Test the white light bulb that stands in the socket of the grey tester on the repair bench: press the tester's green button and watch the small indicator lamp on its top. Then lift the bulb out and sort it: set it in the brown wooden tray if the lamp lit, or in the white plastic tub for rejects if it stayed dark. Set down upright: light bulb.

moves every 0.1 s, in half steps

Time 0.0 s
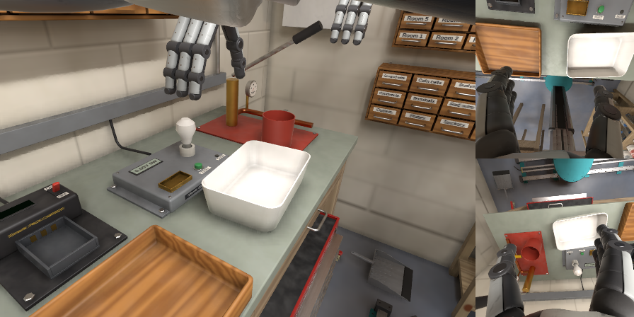C528 R563509422501600500446501416126t500425645i523574647m500574647r477574647e641428440 L489523367500600500554500584126t500576645i523426647m500426647r477426647e479486287

hold
B500500494
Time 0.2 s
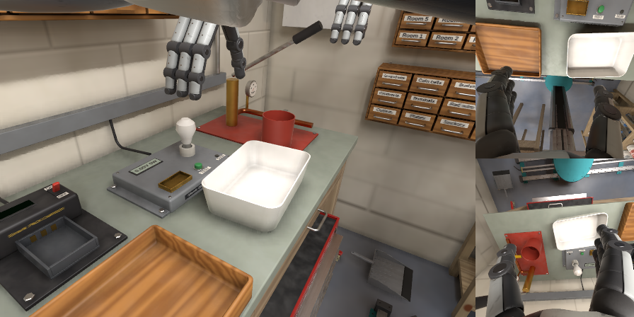C528 R564509422501600500446501416126t500425645i523574647m500574647r477574647e641428440 L489523367500600500554500584126t500576645i523426647m500426647r477426647e479486287

B500500480
B500500463
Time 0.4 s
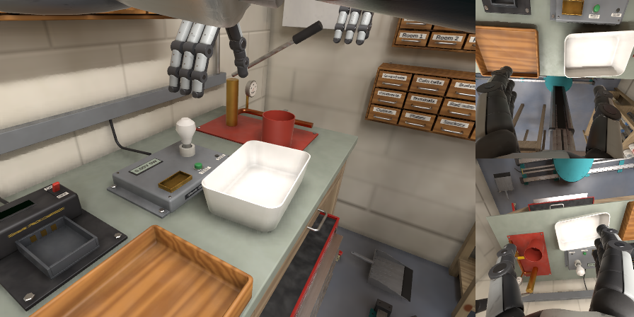C528 R567509424501600500443501418126t500425645i523574647m500574647r477574647e645428440 L491523372500600500557500582126t500576645i523426647m500426647r477426647e478486290

B500500449
B500500442
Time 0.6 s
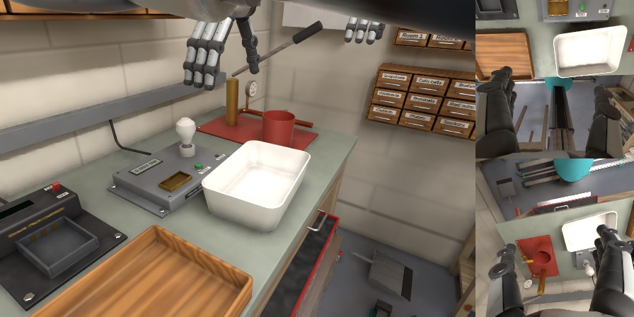C528 R577509428501600500436501423126t500425645i523574647m500574647r477574647e654428437 L497523383500600500564500577126t500576645i523426647m500426647r477426647e477486301

B500500443
B500500451
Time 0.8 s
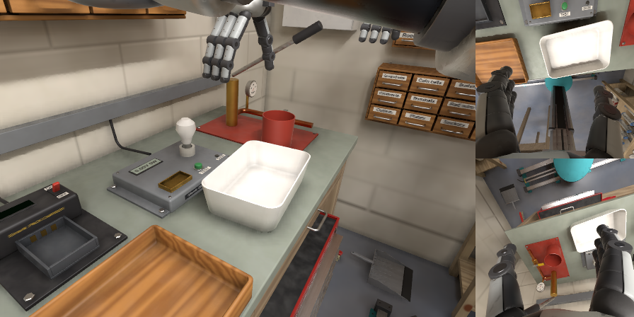C528 R588509432500600500430500429126t500425645i523574647m500574647r477574647e665429434 L504523394500600500571500571126t500576645i523426647m500426647r477426647e476486314

B500500464
B500500482
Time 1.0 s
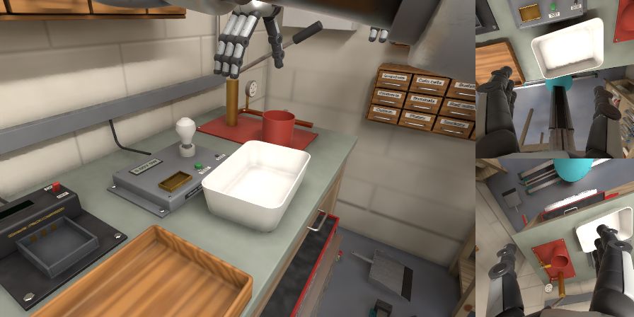C528 R594509433500600500426500432126t500425645i523574647m500574647r477574647e672429431 L507523399500600500574500567126t500576645i523426647m500426647r477426647e476486323

hold
hold
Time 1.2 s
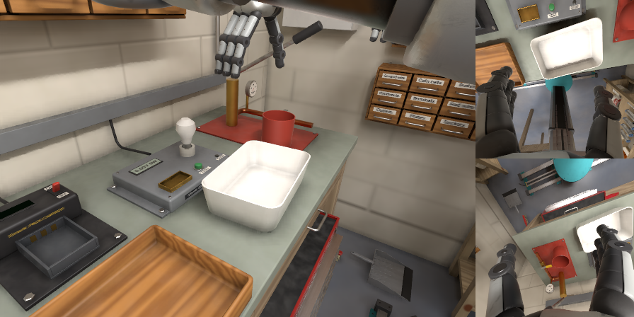C528 R593509433501600500426500433126t500425645i523574647m500574647r477574647e673429430 L507523399500600500574500567126t500576645i523426647m500426647r477426647e476486324

hold
hold
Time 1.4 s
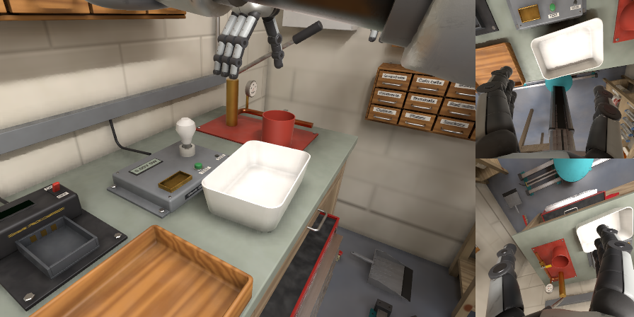C528 R593509433501600500426501432126t500425645i523574647m500574647r477574647e673428430 L507523399500600500574500567126t500576645i523426647m500426647r477426647e476486324

hold
L491522518505498504500t500496500i500504500m500504500r500504500e501492498
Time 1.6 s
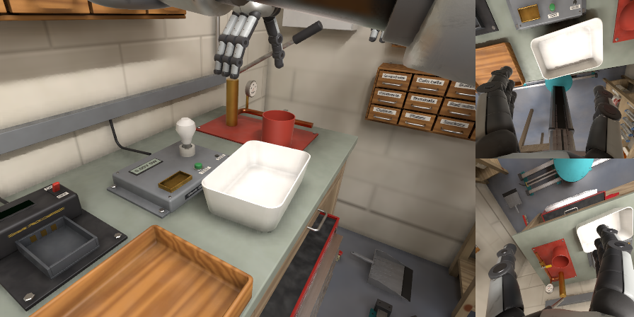C528 R593509433501600500426500432126t500425645i523574647m500574647r477574647e673428430 L507524400500600501574500568126t500576645i523426647m500426647r477426647e476486324

L477546536510496506500t500490500i500510500m500510500r500510500e501498503
L467562549513496510500t500488500i500512500m500512500r500512500e500512504
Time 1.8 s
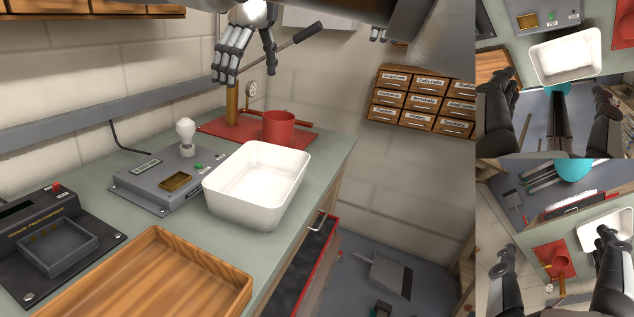C528 R593509433501600500426500432126t500425645i523574647m500574647r477574647e673428430 L504529405497600505573499569119t500569645i523433647m500433647r477433647e477485324

L462572558517496511500t500490500i500511500m500511500r500511500e501526509
L458576561519494512500t500492500i500511500m500511500r500511500e501542513
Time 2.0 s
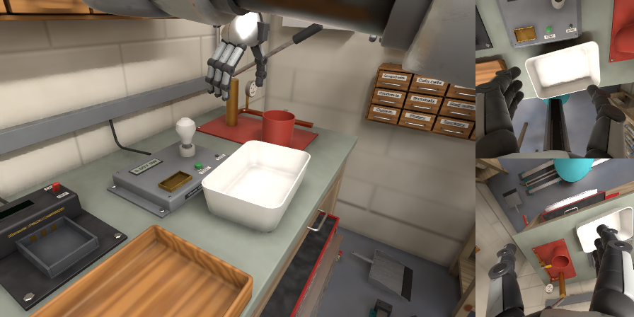C528 R593509433501600500426501432126t500425645i523574647m500574647r477574647e673428430 L499538411492599511571498570106t500563645i523440647m500440647r477440647e477488326

L460578562520494515500t500493500i500504500m500504500r500504500e503550519
L462580562520494515500t500494500i500504500m500504500r500504500
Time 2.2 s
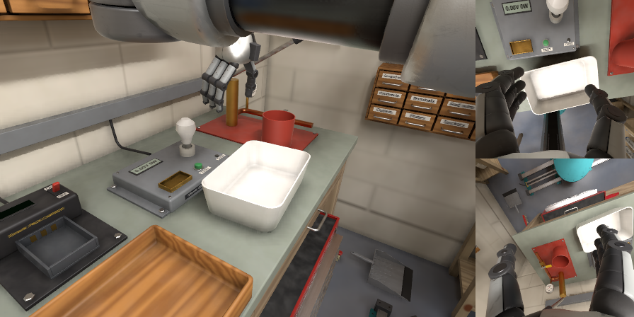C528 R593509433501600500426501432126t500425645i523574647m500574647r477574647e673428431 L494546418487598517570497571099t500560646i523443647m500443647r477443647e477493328

L462580562521494513500t500497500i500499500m500499500r500499500
L462582558521494513500t500498501i500505500m500505500r500505500
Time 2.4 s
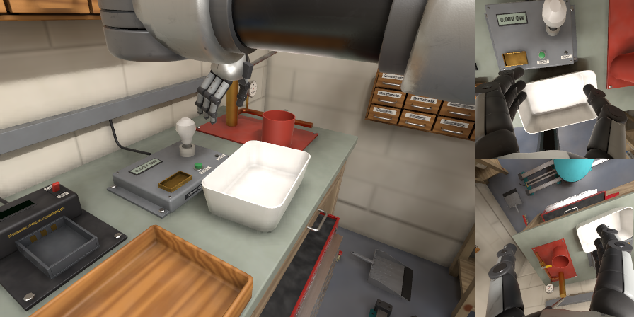C528 R593509433501600500426501432126t500425645i523574647m500574647r477574647e673428431 L490555425482595524568495573096t500558646i523444647m500444647r477444647e478498330

L461584555520494515500t500502499i500501500m500501500r500501500
L464588552520494515500t500497499i500503500m500503500r500503500
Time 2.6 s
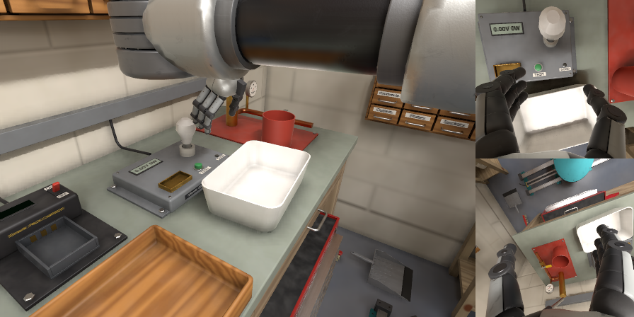C528 R593509433501600500426501432126t500425645i523574647m500574647r477574647e673428431 L485564431477593530567493574095t500558646i523446647m500446647r477446647e480503332

L469590546519494512500t500489500i500504500m500504500r500504500
L471582536513498510500t500499500i500501500m500501500r500501500
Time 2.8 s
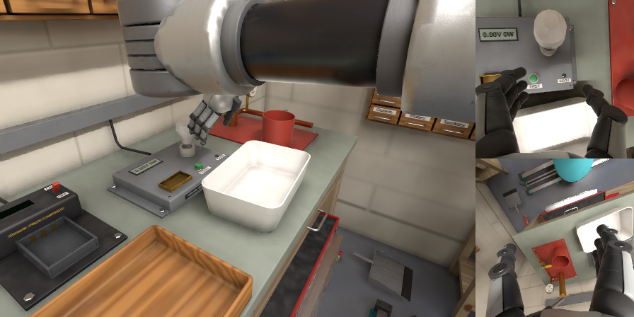C528 R593509433501600500426501432126t500425645i523574647m500574647r477574647e673428431 L482574436473590534566491575088t500553646i523448647m500448647r477448647e481508334

L476570527507500505500t500496500i500502500m500502500r500502500
L482556519t500502500i500499500m500499500r500499500
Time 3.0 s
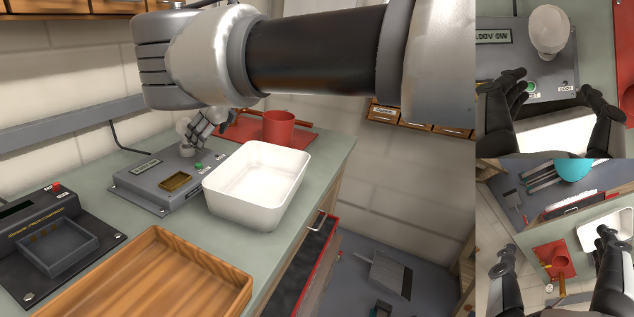C528 R593509433501600500426501432126t500425645i523574647m500574647r477574647e673428431 L479581439472589536566491575088t500553646i523448647m500448647r477448647e483512336

L487540512
L493522506
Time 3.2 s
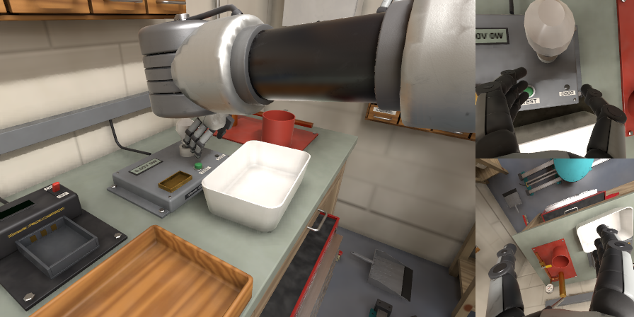C528 R593509433501600500426501432126t500425645i523574647m500574647r477574647e673428431 L478585440472589536566491575089t500554646i523448647m500448647r477448647e485515337

hold
L500500500
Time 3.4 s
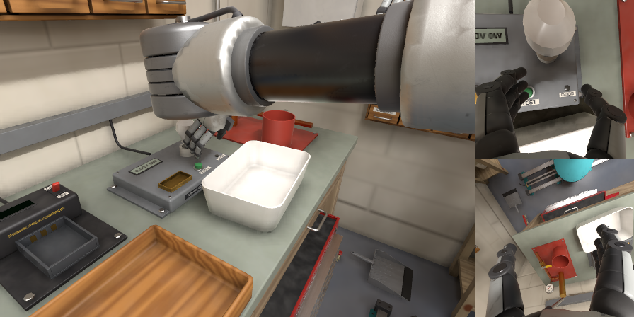C528 R593509433501600500426501432126t500425645i523574647m500574647r477574647e673428431 L478585440471589536566491575089t500554646i523447647m500447647r477447647e485516338

L500500500t500501499
L500502500
L501512503
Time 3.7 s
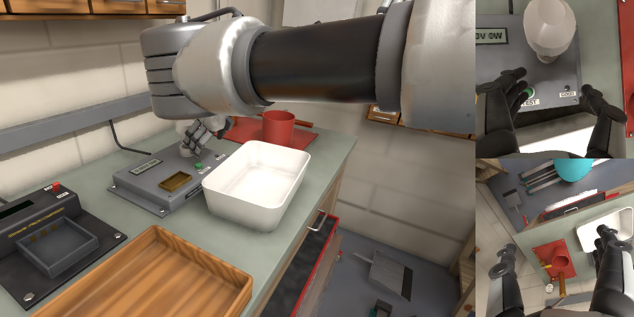C528 R593509433501600500426500432126t500425645i523574647m500574647r477574647e673428431 L478585440471589536566491575089t500555645i523447647m500447647r477447647e485516338

L502520505
L503520503
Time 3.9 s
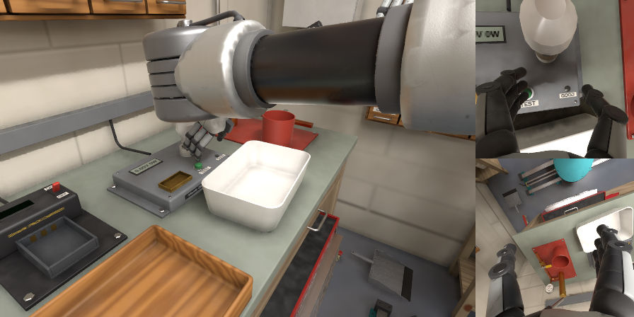C528 R593509433501600500426501432126t500425645i523574647m500574647r477574647e673428431 L478587441472589536566491575090t500555645i523447647m500447647r477447647e486517338

L499518502
L500514500
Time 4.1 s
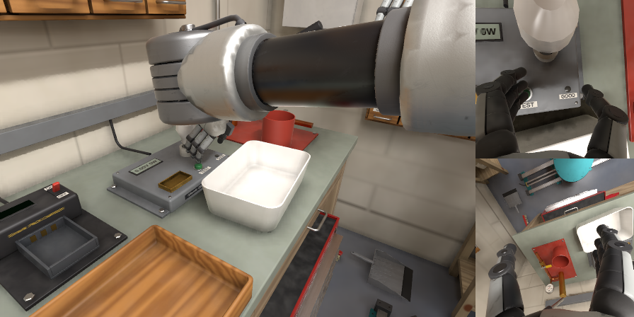C528 R593509433501600500426500432126t500425645i523574647m500574647r477574647e673428431 L478589441471589536566491575090t500555645i523447647m500447647r477447647e486518339

L500512500r500499500
hold
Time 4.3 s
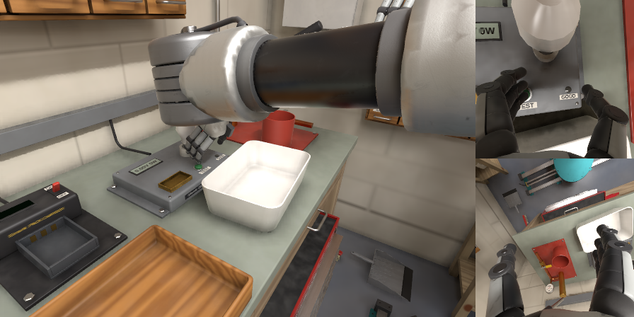C528 R593509433501600500426500432126t500425645i523574647m500574647r477574647e673428431 L478590441471589536566491575090t500555645i523447647m500447647r477447647e487518339

hold
Lr500499500
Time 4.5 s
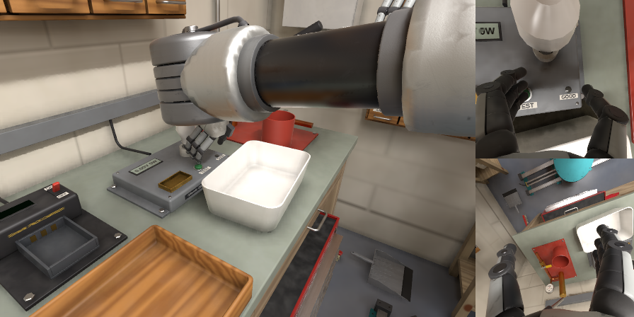C528 R593509433501600500426500432126t500425645i523574647m500574647r477574647e673428431 L478590441471589536566492574090t500555645i523447647m500447647r477447646e487518339

hold
hold
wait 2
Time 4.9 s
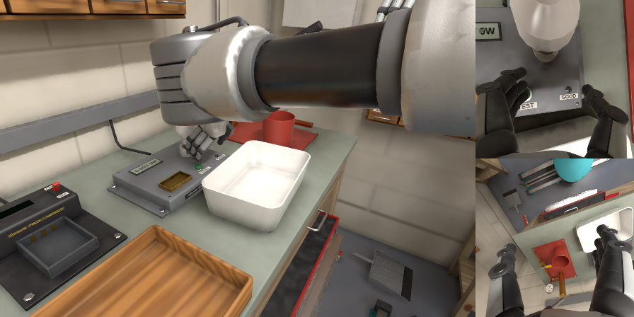C528 R593509433501600500426500432126t500425645i523574647m500574647r477574647e673428431 L478590441471589536566492575090t500555645i523447647m500447647r477447646e487518339

L496486500501500503500
L490462503500502506500
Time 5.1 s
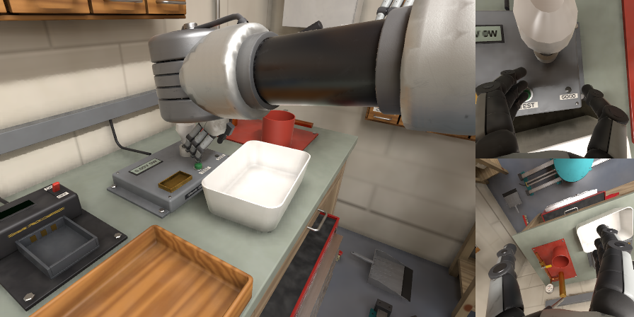C528 R593509433501600500426500432126t500425645i523574647m500574647r477574647e673428431 L478587441469588536567493574090t500555645i523447647m500447647r477447646e486517339

L475448507499506508500
L462446513496506509500t500497500i500502500m500502500r500503500
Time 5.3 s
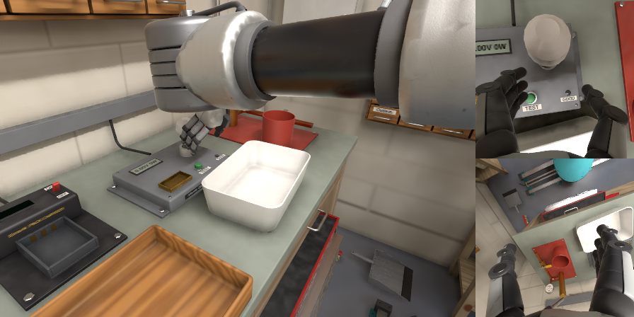C528 R593509433501600500426500432126t500425645i523574647m500574647r477574647e673428431 L474582442467588535569496573090t500555645i523447647m500447647r477446646e486514339

L456456519496504509500t500494500i500504500m500504500r500505500
L456470523500504506500t500495500r500505500
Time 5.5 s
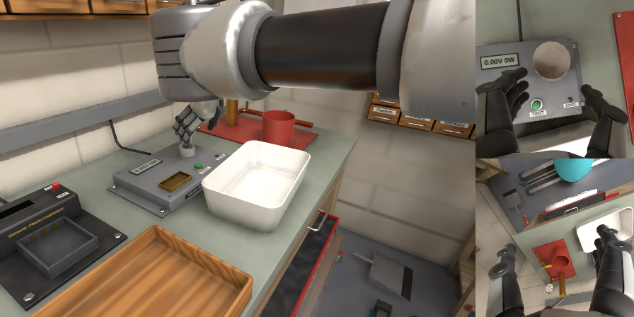C528 R593509433501600500426501432126t500425645i523574647m500574647r477574647e673428431 L469577444465587535570499572085t500552645i523450647m500450647r477449646e487511341

L462484526500502504500t500496500i500504500m500504500r500505500
L467494523t500495500i500507500m500507500r500507500
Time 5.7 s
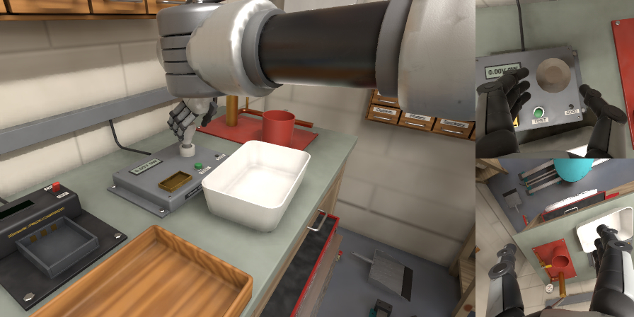C528 R593509433501600500426501432126t500425645i523574647m500574647r477574647e673428431 L465576447465587535570500571081t500550645i523452647m500452647r477452646e488511343

L477498519t500491500i500511500m500511500r500511500
L486500514t500491500i500512500m500512500r500512500
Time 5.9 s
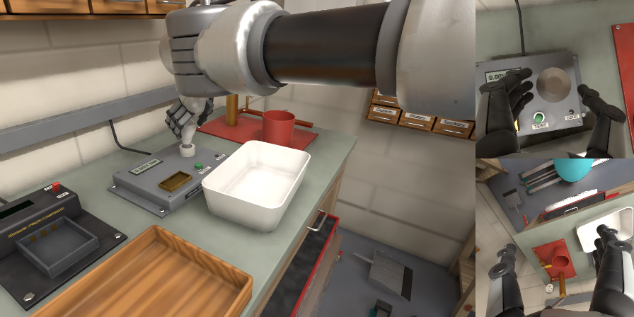C528 R593509433501600500426501432126t500425645i523574647m500574647r477574647e673428431 L463576449465587535570500571070t500546645i523458647m500458647r477458646e490511346

L494500509t500492500i500512500m500512500r500512500
Lt500493500i500512500m500512500r500512500
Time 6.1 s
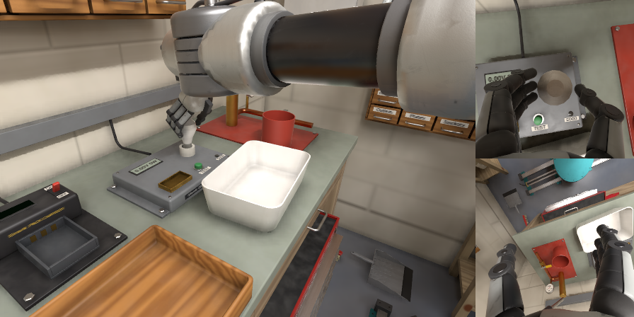C528 R593509433501600500426501432126t500425645i523574647m500574647r477574647e673428431 L462576450464587535570500571059t500542645i523465647m500465647r477465646e492511347

L498500499500500500500t500491500i500505500m500505500r500505500
Lt500488500i500505500m500505500r500505500
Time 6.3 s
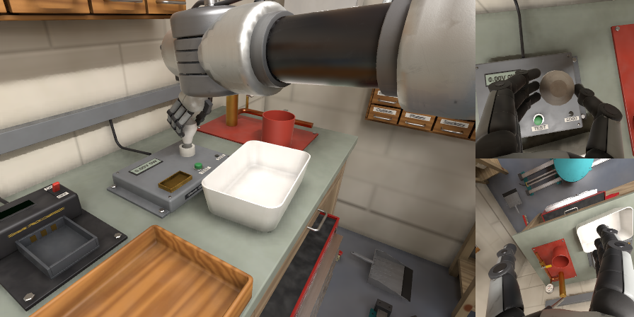C528 R593509433501600500426501432126t500425645i523574647m500574647r477574647e673428431 L462576450465587535570500571054t500539645i523469647m500467647r477469647e492511347

L500500500t500498500i500501499m500502499r500501500
Lt500496499i500504499m500507498r500503499
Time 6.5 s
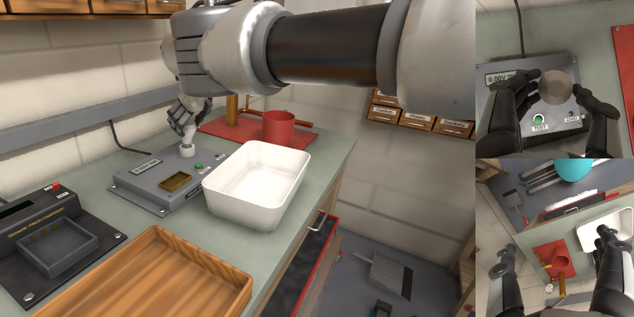C528 R593509433501600500426501432126t500425645i523574647m500574647r477574647e673428431 L462575450465587535570500571054t500537645i523470646m500465647r477470647e492511347

Lt500492498i500505499m500512498r500505499
Lt500489498i500505499m500511498
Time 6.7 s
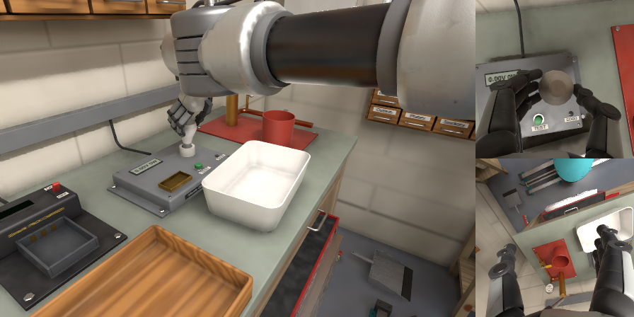C528 R593509433501600500426500432126t500425645i523574647m500574647r477574647e673428431 L462576450464587535570500571053t500537645i523473646m500467647r477472646e492511347

L500498500t500487498i500506499m500513498r500506499
L500480500t500487498r500506499
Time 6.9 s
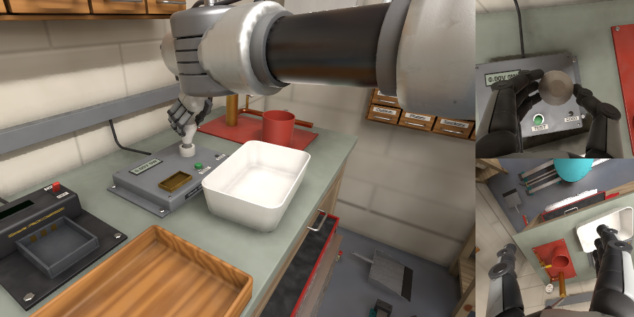C528 R593509433501600500426500432126t500425645i523574647m500574647r477574647e673428431 L462575450464587535570500571052t500537645i523475646m500467647r477473646e492511347

L502458501m500514498
L509438493500504500500
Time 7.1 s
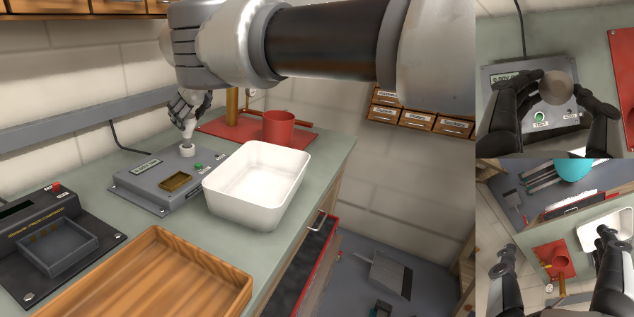C528 R593509433501600500426500432126t500425645i523574647m500574647r477574647e673428431 L463569450465587535571500571052t500537645i523475646m500467647r477473646e491509346

L521428485500510500500
L548444467500514500500
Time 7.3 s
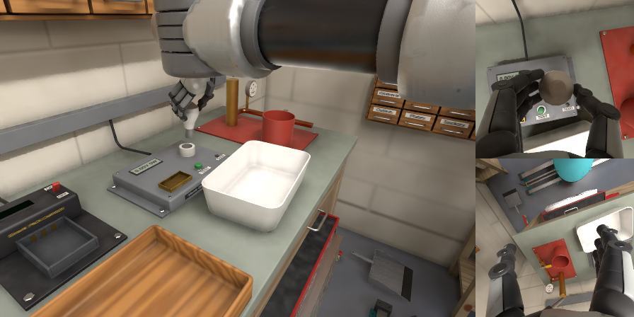C528 R593509433501600500426500432126t500425645i523574647m500574647r477574647e673428431 L466561448466586537574500568052t500537645i523475646m500467647r477473646e488505343

L573470447500516500500
L585488439498518499500
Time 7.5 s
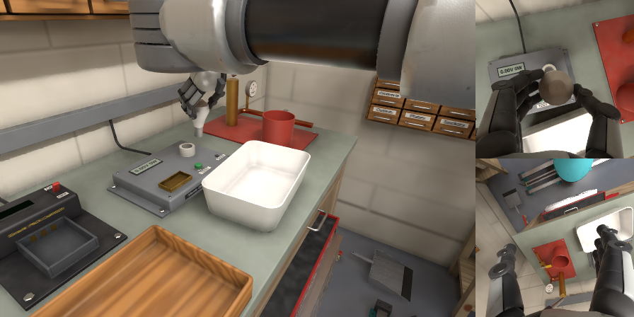C528 R593509433501600500426500432126t500425645i523574647m500574647r477574647e673428431 L475559441468586539578500563052t500537645i523475646m500467647r477473646e483502337

L587496438499518497500
L587500438499518497500
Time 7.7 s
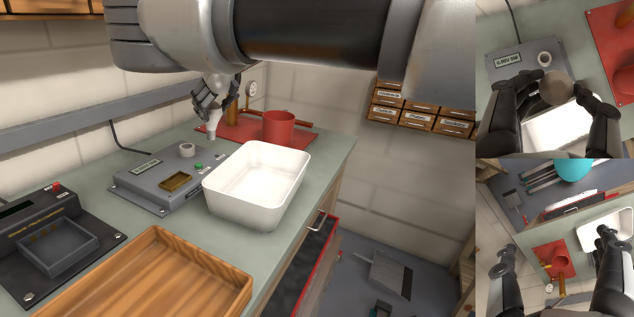C528 R593509433501600500426500432126t500425645i523574647m500574647r477574647e673428431 L485558434471586542582500557052t500537645i523475646m500467647r477473646e479501331

L590502437498518499500
L590506437496518499500
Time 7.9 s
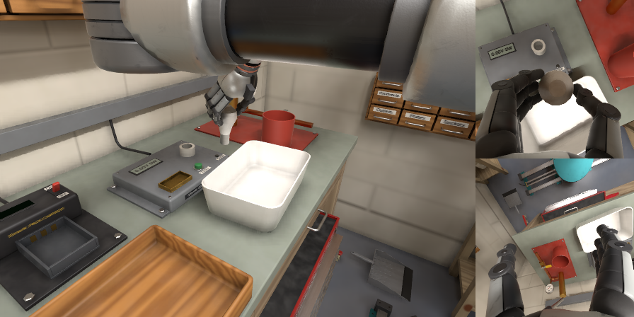C528 R593509433501600500426500432126t500425645i523574647m500574647r477574647e673428431 L495559427473586544586500552052t500537645i523475646m500467647r477473646e476500327

L587512438497518497500
L584524441499520497500
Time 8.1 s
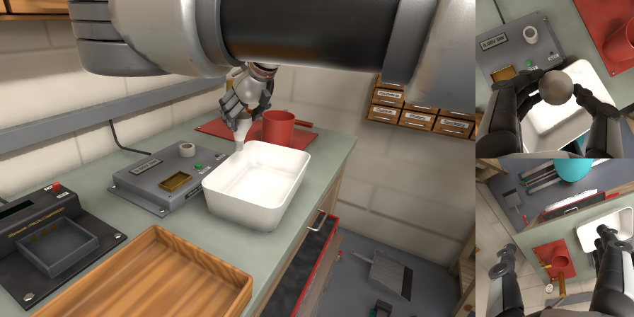C528 R593509433501600500426500432126t500425645i523574647m500574647r477574647e673428431 L504560421477586545589500546052t500537645i523475646m500467647r477473646e475501324

L580538446498518499500
L563554456498514499500
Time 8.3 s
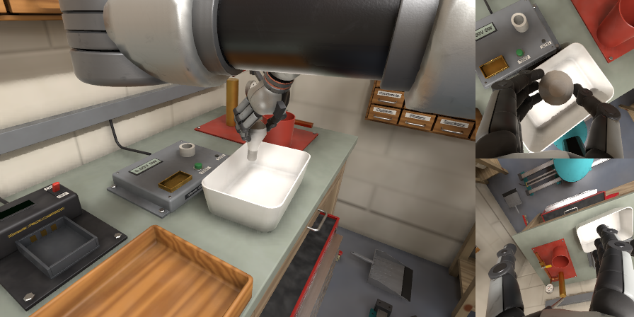C528 R593509433501600500426500432126t500425645i523574647m500574647r477574647e673428431 L513565415480586546592500540052t500537645i523475646m500467647r477473646e474502322

L545564468498510499500
L526562483e503528503
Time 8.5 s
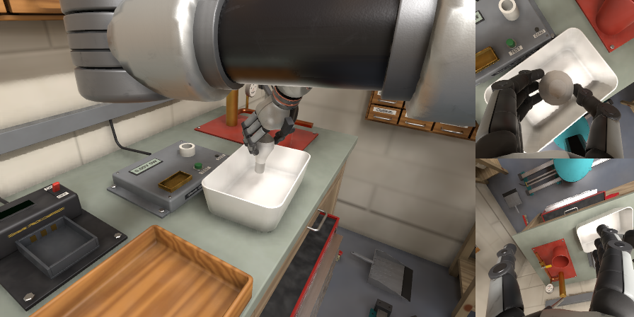C528 R593509433501600500426500432126t500425645i523574647m500574647r477574647e673428431 L517572412481586547593501537052t500537645i523475646m500467647r477473646e474506322

L511552494499502497500e503520503
L503530497
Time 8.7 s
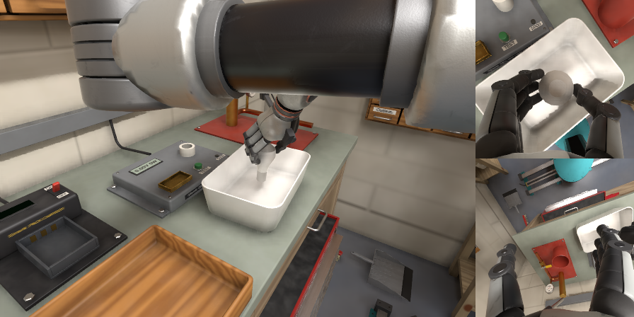C528 R593509433501600500426500432126t500425645i523574647m500574647r477574647e673429430 L518577412482587546593500536052t500537645i523475646m500467647r477473646e475509322

hold
hold
hold
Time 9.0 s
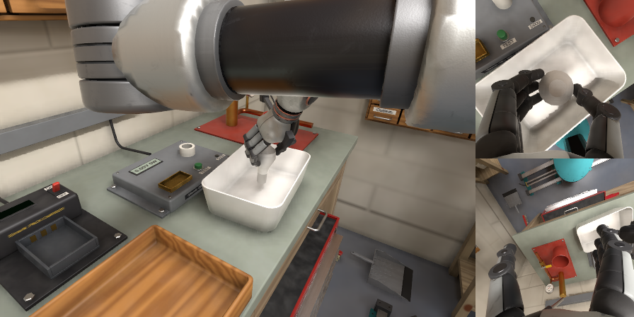C528 R593509433501600500426501432126t500425645i523574647m500574647r477574647e673428431 L518578411482587546593500536052t500537645i523475646m500467647r477473646e475509322

hold
hold
L500514500
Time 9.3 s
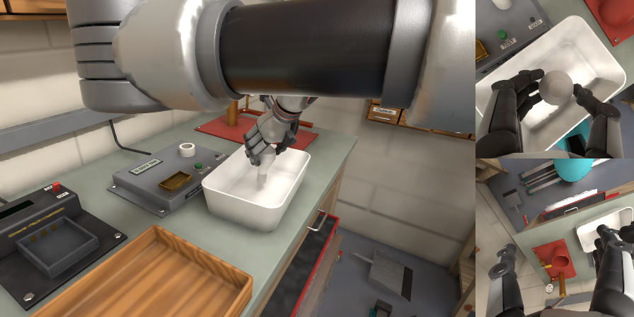C528 R593509433501600500426500432126t500425645i523574647m500574647r477574647e673428431 L518578411482587546593500536052t500537645i523475646m500467647r477473646e475509322

L500526500
L500528500
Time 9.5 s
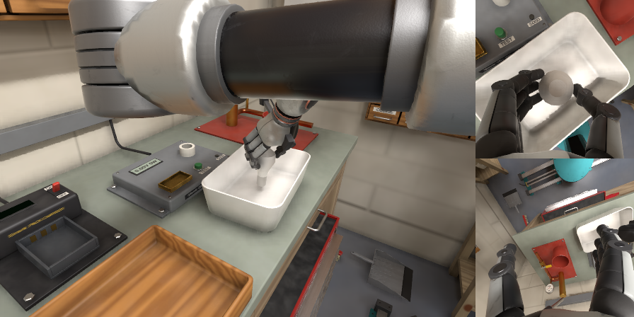C528 R593509433501600500426500432126t500425645i523574647m500574647r477574647e673428431 L518581411482587546593500536052t500537645i523475646m500467647r477473646e475511322

L500526500
L500522500
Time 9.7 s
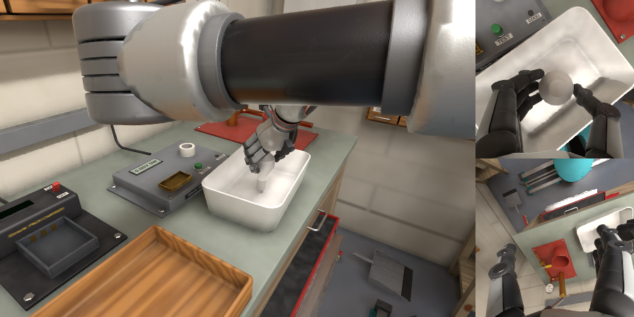C528 R593509433501600500426501432126t500425645i523574647m500574647r477574647e673428431 L518584411482587546593500537052t500537645i523475646m500467647r477473646e475513322

L500518500
L500514500
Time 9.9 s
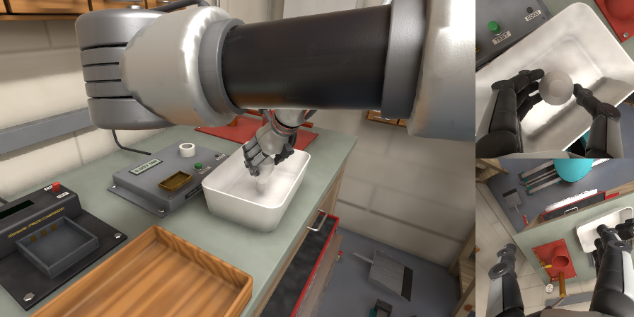C528 R593509433501600500426501432126t500425645i523574647m500574647r477574647e673428431 L518586412482587546593500536052t500537645i523475646m500467647r477473646e476514322

L500510500
L500506500
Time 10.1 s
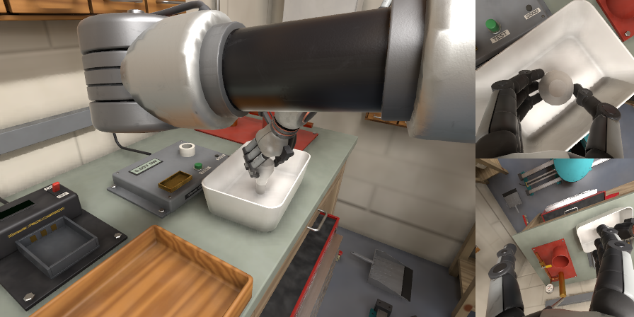C528 R593509433501600500426500432126t500425645i523574647m500574647r477574647e673428431 L518587412482587546593500536052t500537645i523475646m500467647r477473646e476514322

hold
L500504500
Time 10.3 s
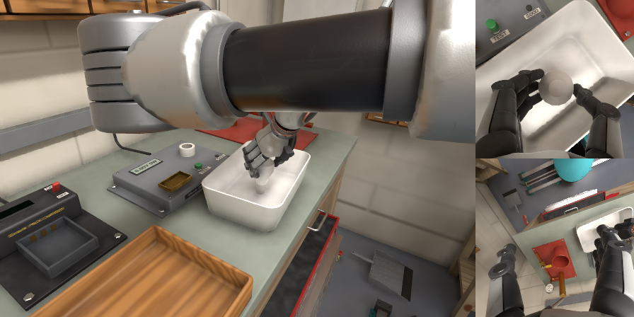C528 R593509433501600500426501432126t500425645i523574647m500574647r477574647e673428431 L518587411482587547593500536052t500537645i523475646m500467647r477473646e476514322

hold
Lt500490498i500502499m500510498r500503499
Lt500497500i500501500m500503500r500501500
L500502500t500501500i500499500m500499500r500499500
Lt500501500i500499500m500499500r500499500
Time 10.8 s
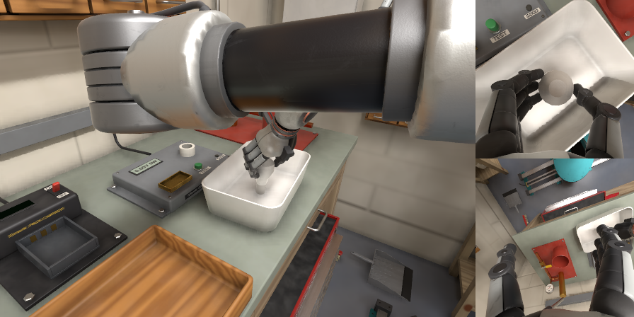C528 R593509433501600500426500432126t500425645i523574647m500574647r477574647e673428431 L518586411482587547593500536054t500538645i523474646m500466647r477473646e476514322

Lt500502500i500498500m500498500r500498500
Lt500502500i500497500m500498500r500497500
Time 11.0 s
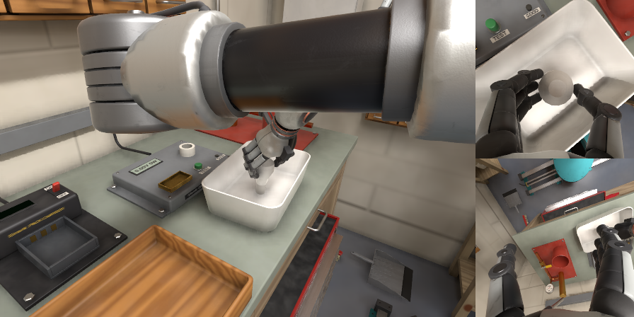C528 R593509433501600500426500432126t500425645i523574647m500574647r477574647e673428431 L518587411482587546593500536056t500539645i523473646m500465647r477472646e476514322

Lt500506500i500492500m500494500r500492500
Lt500511500i500483501m500490500r500485501
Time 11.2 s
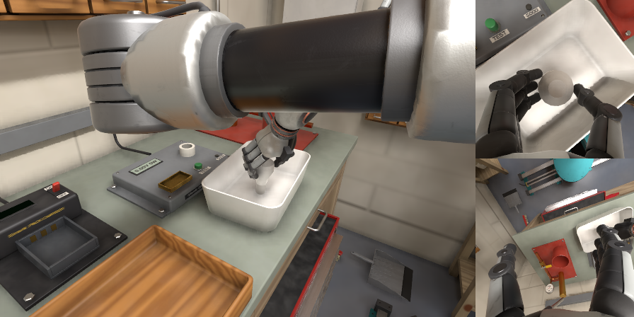C528 R593509433501600500426500432126t500425645i523574647m500574647r477574647e673428431 L518587411482587546593500536059t500540645i523471646m500463647r477469646e476514322

L500498500t500515500i500479501m500486500r500481501
L500488500t500518500i500478500m500484499r500479500
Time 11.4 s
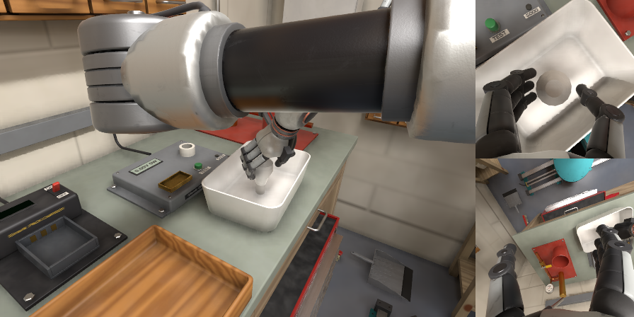C528 R593509433501600500426500432126t500425645i523574647m500574647r477574647e673428431 L518587411482587546593500536074t500547645i523459647m500456647r477459647e476514322

L500474500t500512500
L500460500t500505500
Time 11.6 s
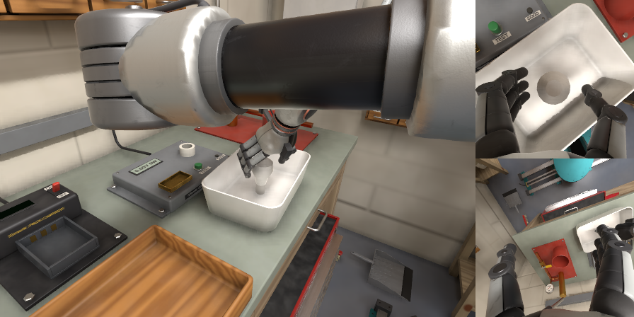C528 R593509433501600500426500432126t500425645i523574647m500574647r477574647e673428430 L518584412482587547593500536092t500557645i523447647m500447647r477447647e475513322

L501446498i500497500m500497500
L500430494
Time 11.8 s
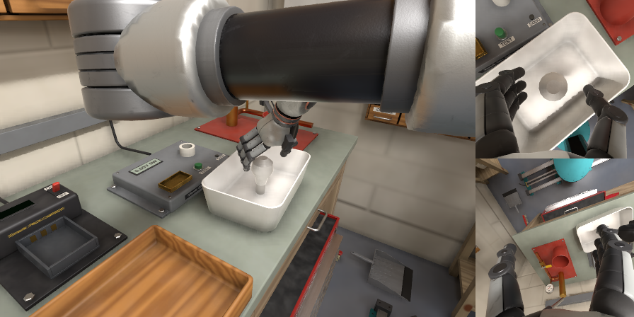C528 R593509433501600500426500432126t500425645i523574647m500574647r477574647e673428431 L518578411482587547593500536095t500557645i523445646m500445646r477445646e475510322

L503420486
L508420480
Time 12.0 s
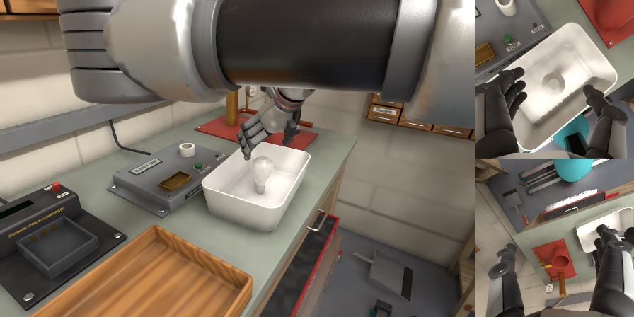C528 R593509433501600500426500432126t500425645i523574647m500574647r477574647e673428431 L518569410482587547593500536095t500557645i523444647m500444647r477444646e474505320

L511426472
L512440470
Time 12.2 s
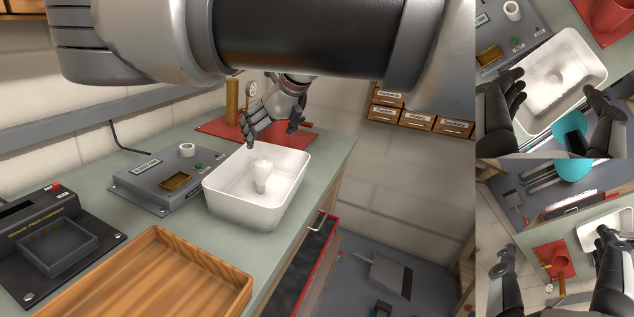C528 R593509433501600500426500432126t500425645i523574647m500574647r477574647e673428431 L519560407482587547593500536095t500557645i523444647m500444647r477444646e473501319

L510458474
L506476485e501478498
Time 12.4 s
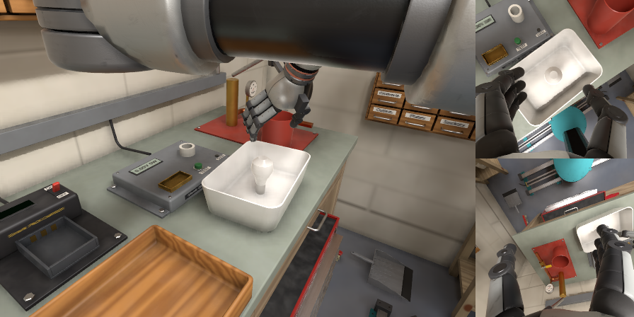C528 R593509433501600500426500432126t500425645i523574647m500574647r477574647e673428431 L521555404482587547593500536095t500557645i523444647m500444647r477444646e472498317

hold
hold
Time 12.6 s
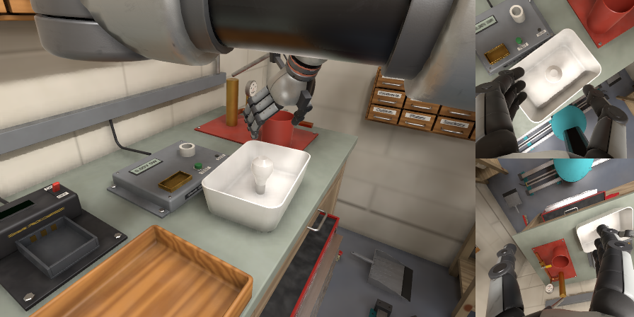C528 R593509433501600500426500432126t500425645i523574647m500574647r477574647e673429430 L521554403482587547593500536095t500557645i523444647m500444647r477444646e472496317

L500502500500500500500
hold
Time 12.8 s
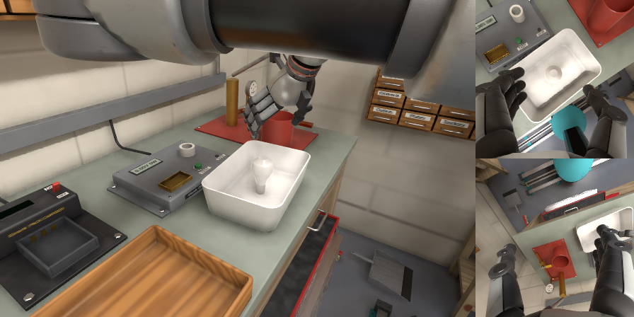C528 R593509433501600500426500432126t500425645i523574647m500574647r477574647e673429430 L521555403482587547593500536095t500557645i523444647m500444647r477444646e472496317

L500500500
hold
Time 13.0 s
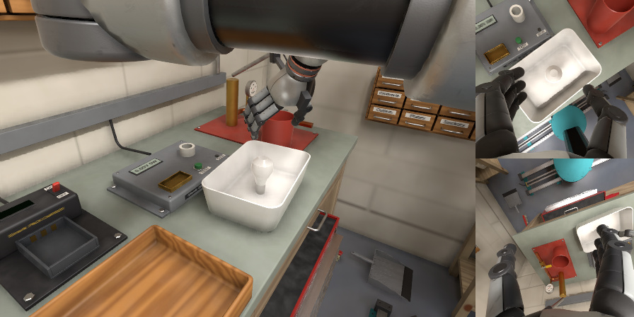C528 R593509433501600500426500432126t500425645i523574647m500574647r477574647e673428430 L521555403482587547593500536095t500557645i523444647m500444647r477444646e472496317

hold
hold
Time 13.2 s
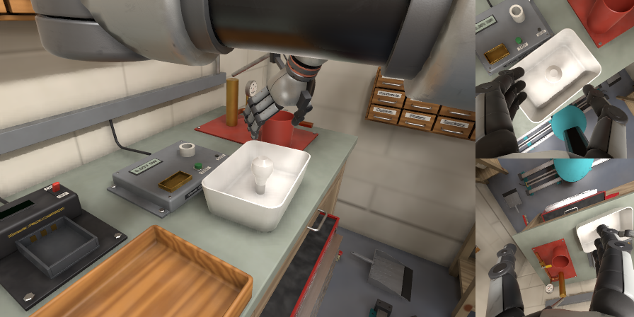C528 R593509433501600500426500432126t500425645i523574647m500574647r477574647e673428430 L521555403482587547593500536095t500557645i523444647m500444647r477444646e472496317

hold
hold
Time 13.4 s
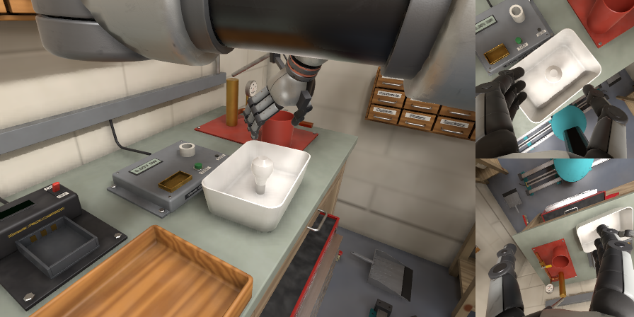C528 R593509433501600500426500432126t500425645i523574647m500574647r477574647e673428430 L521555403482587547593500536095t500557645i523444647m500444647r477444646e472496317

hold
hold
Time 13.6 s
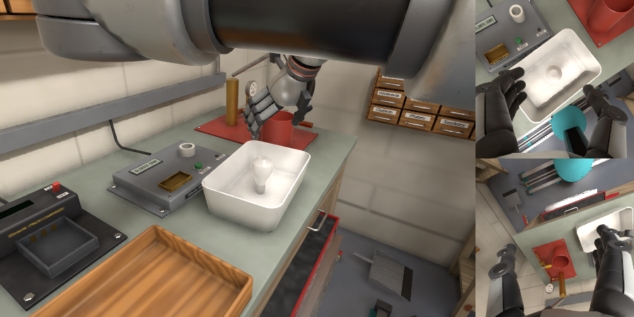C528 R593509433501600500426500432126t500425645i523574647m500574647r477574647e673428430 L521555403482587547593500536095t500557645i523444647m500444647r477444646e472496317

done
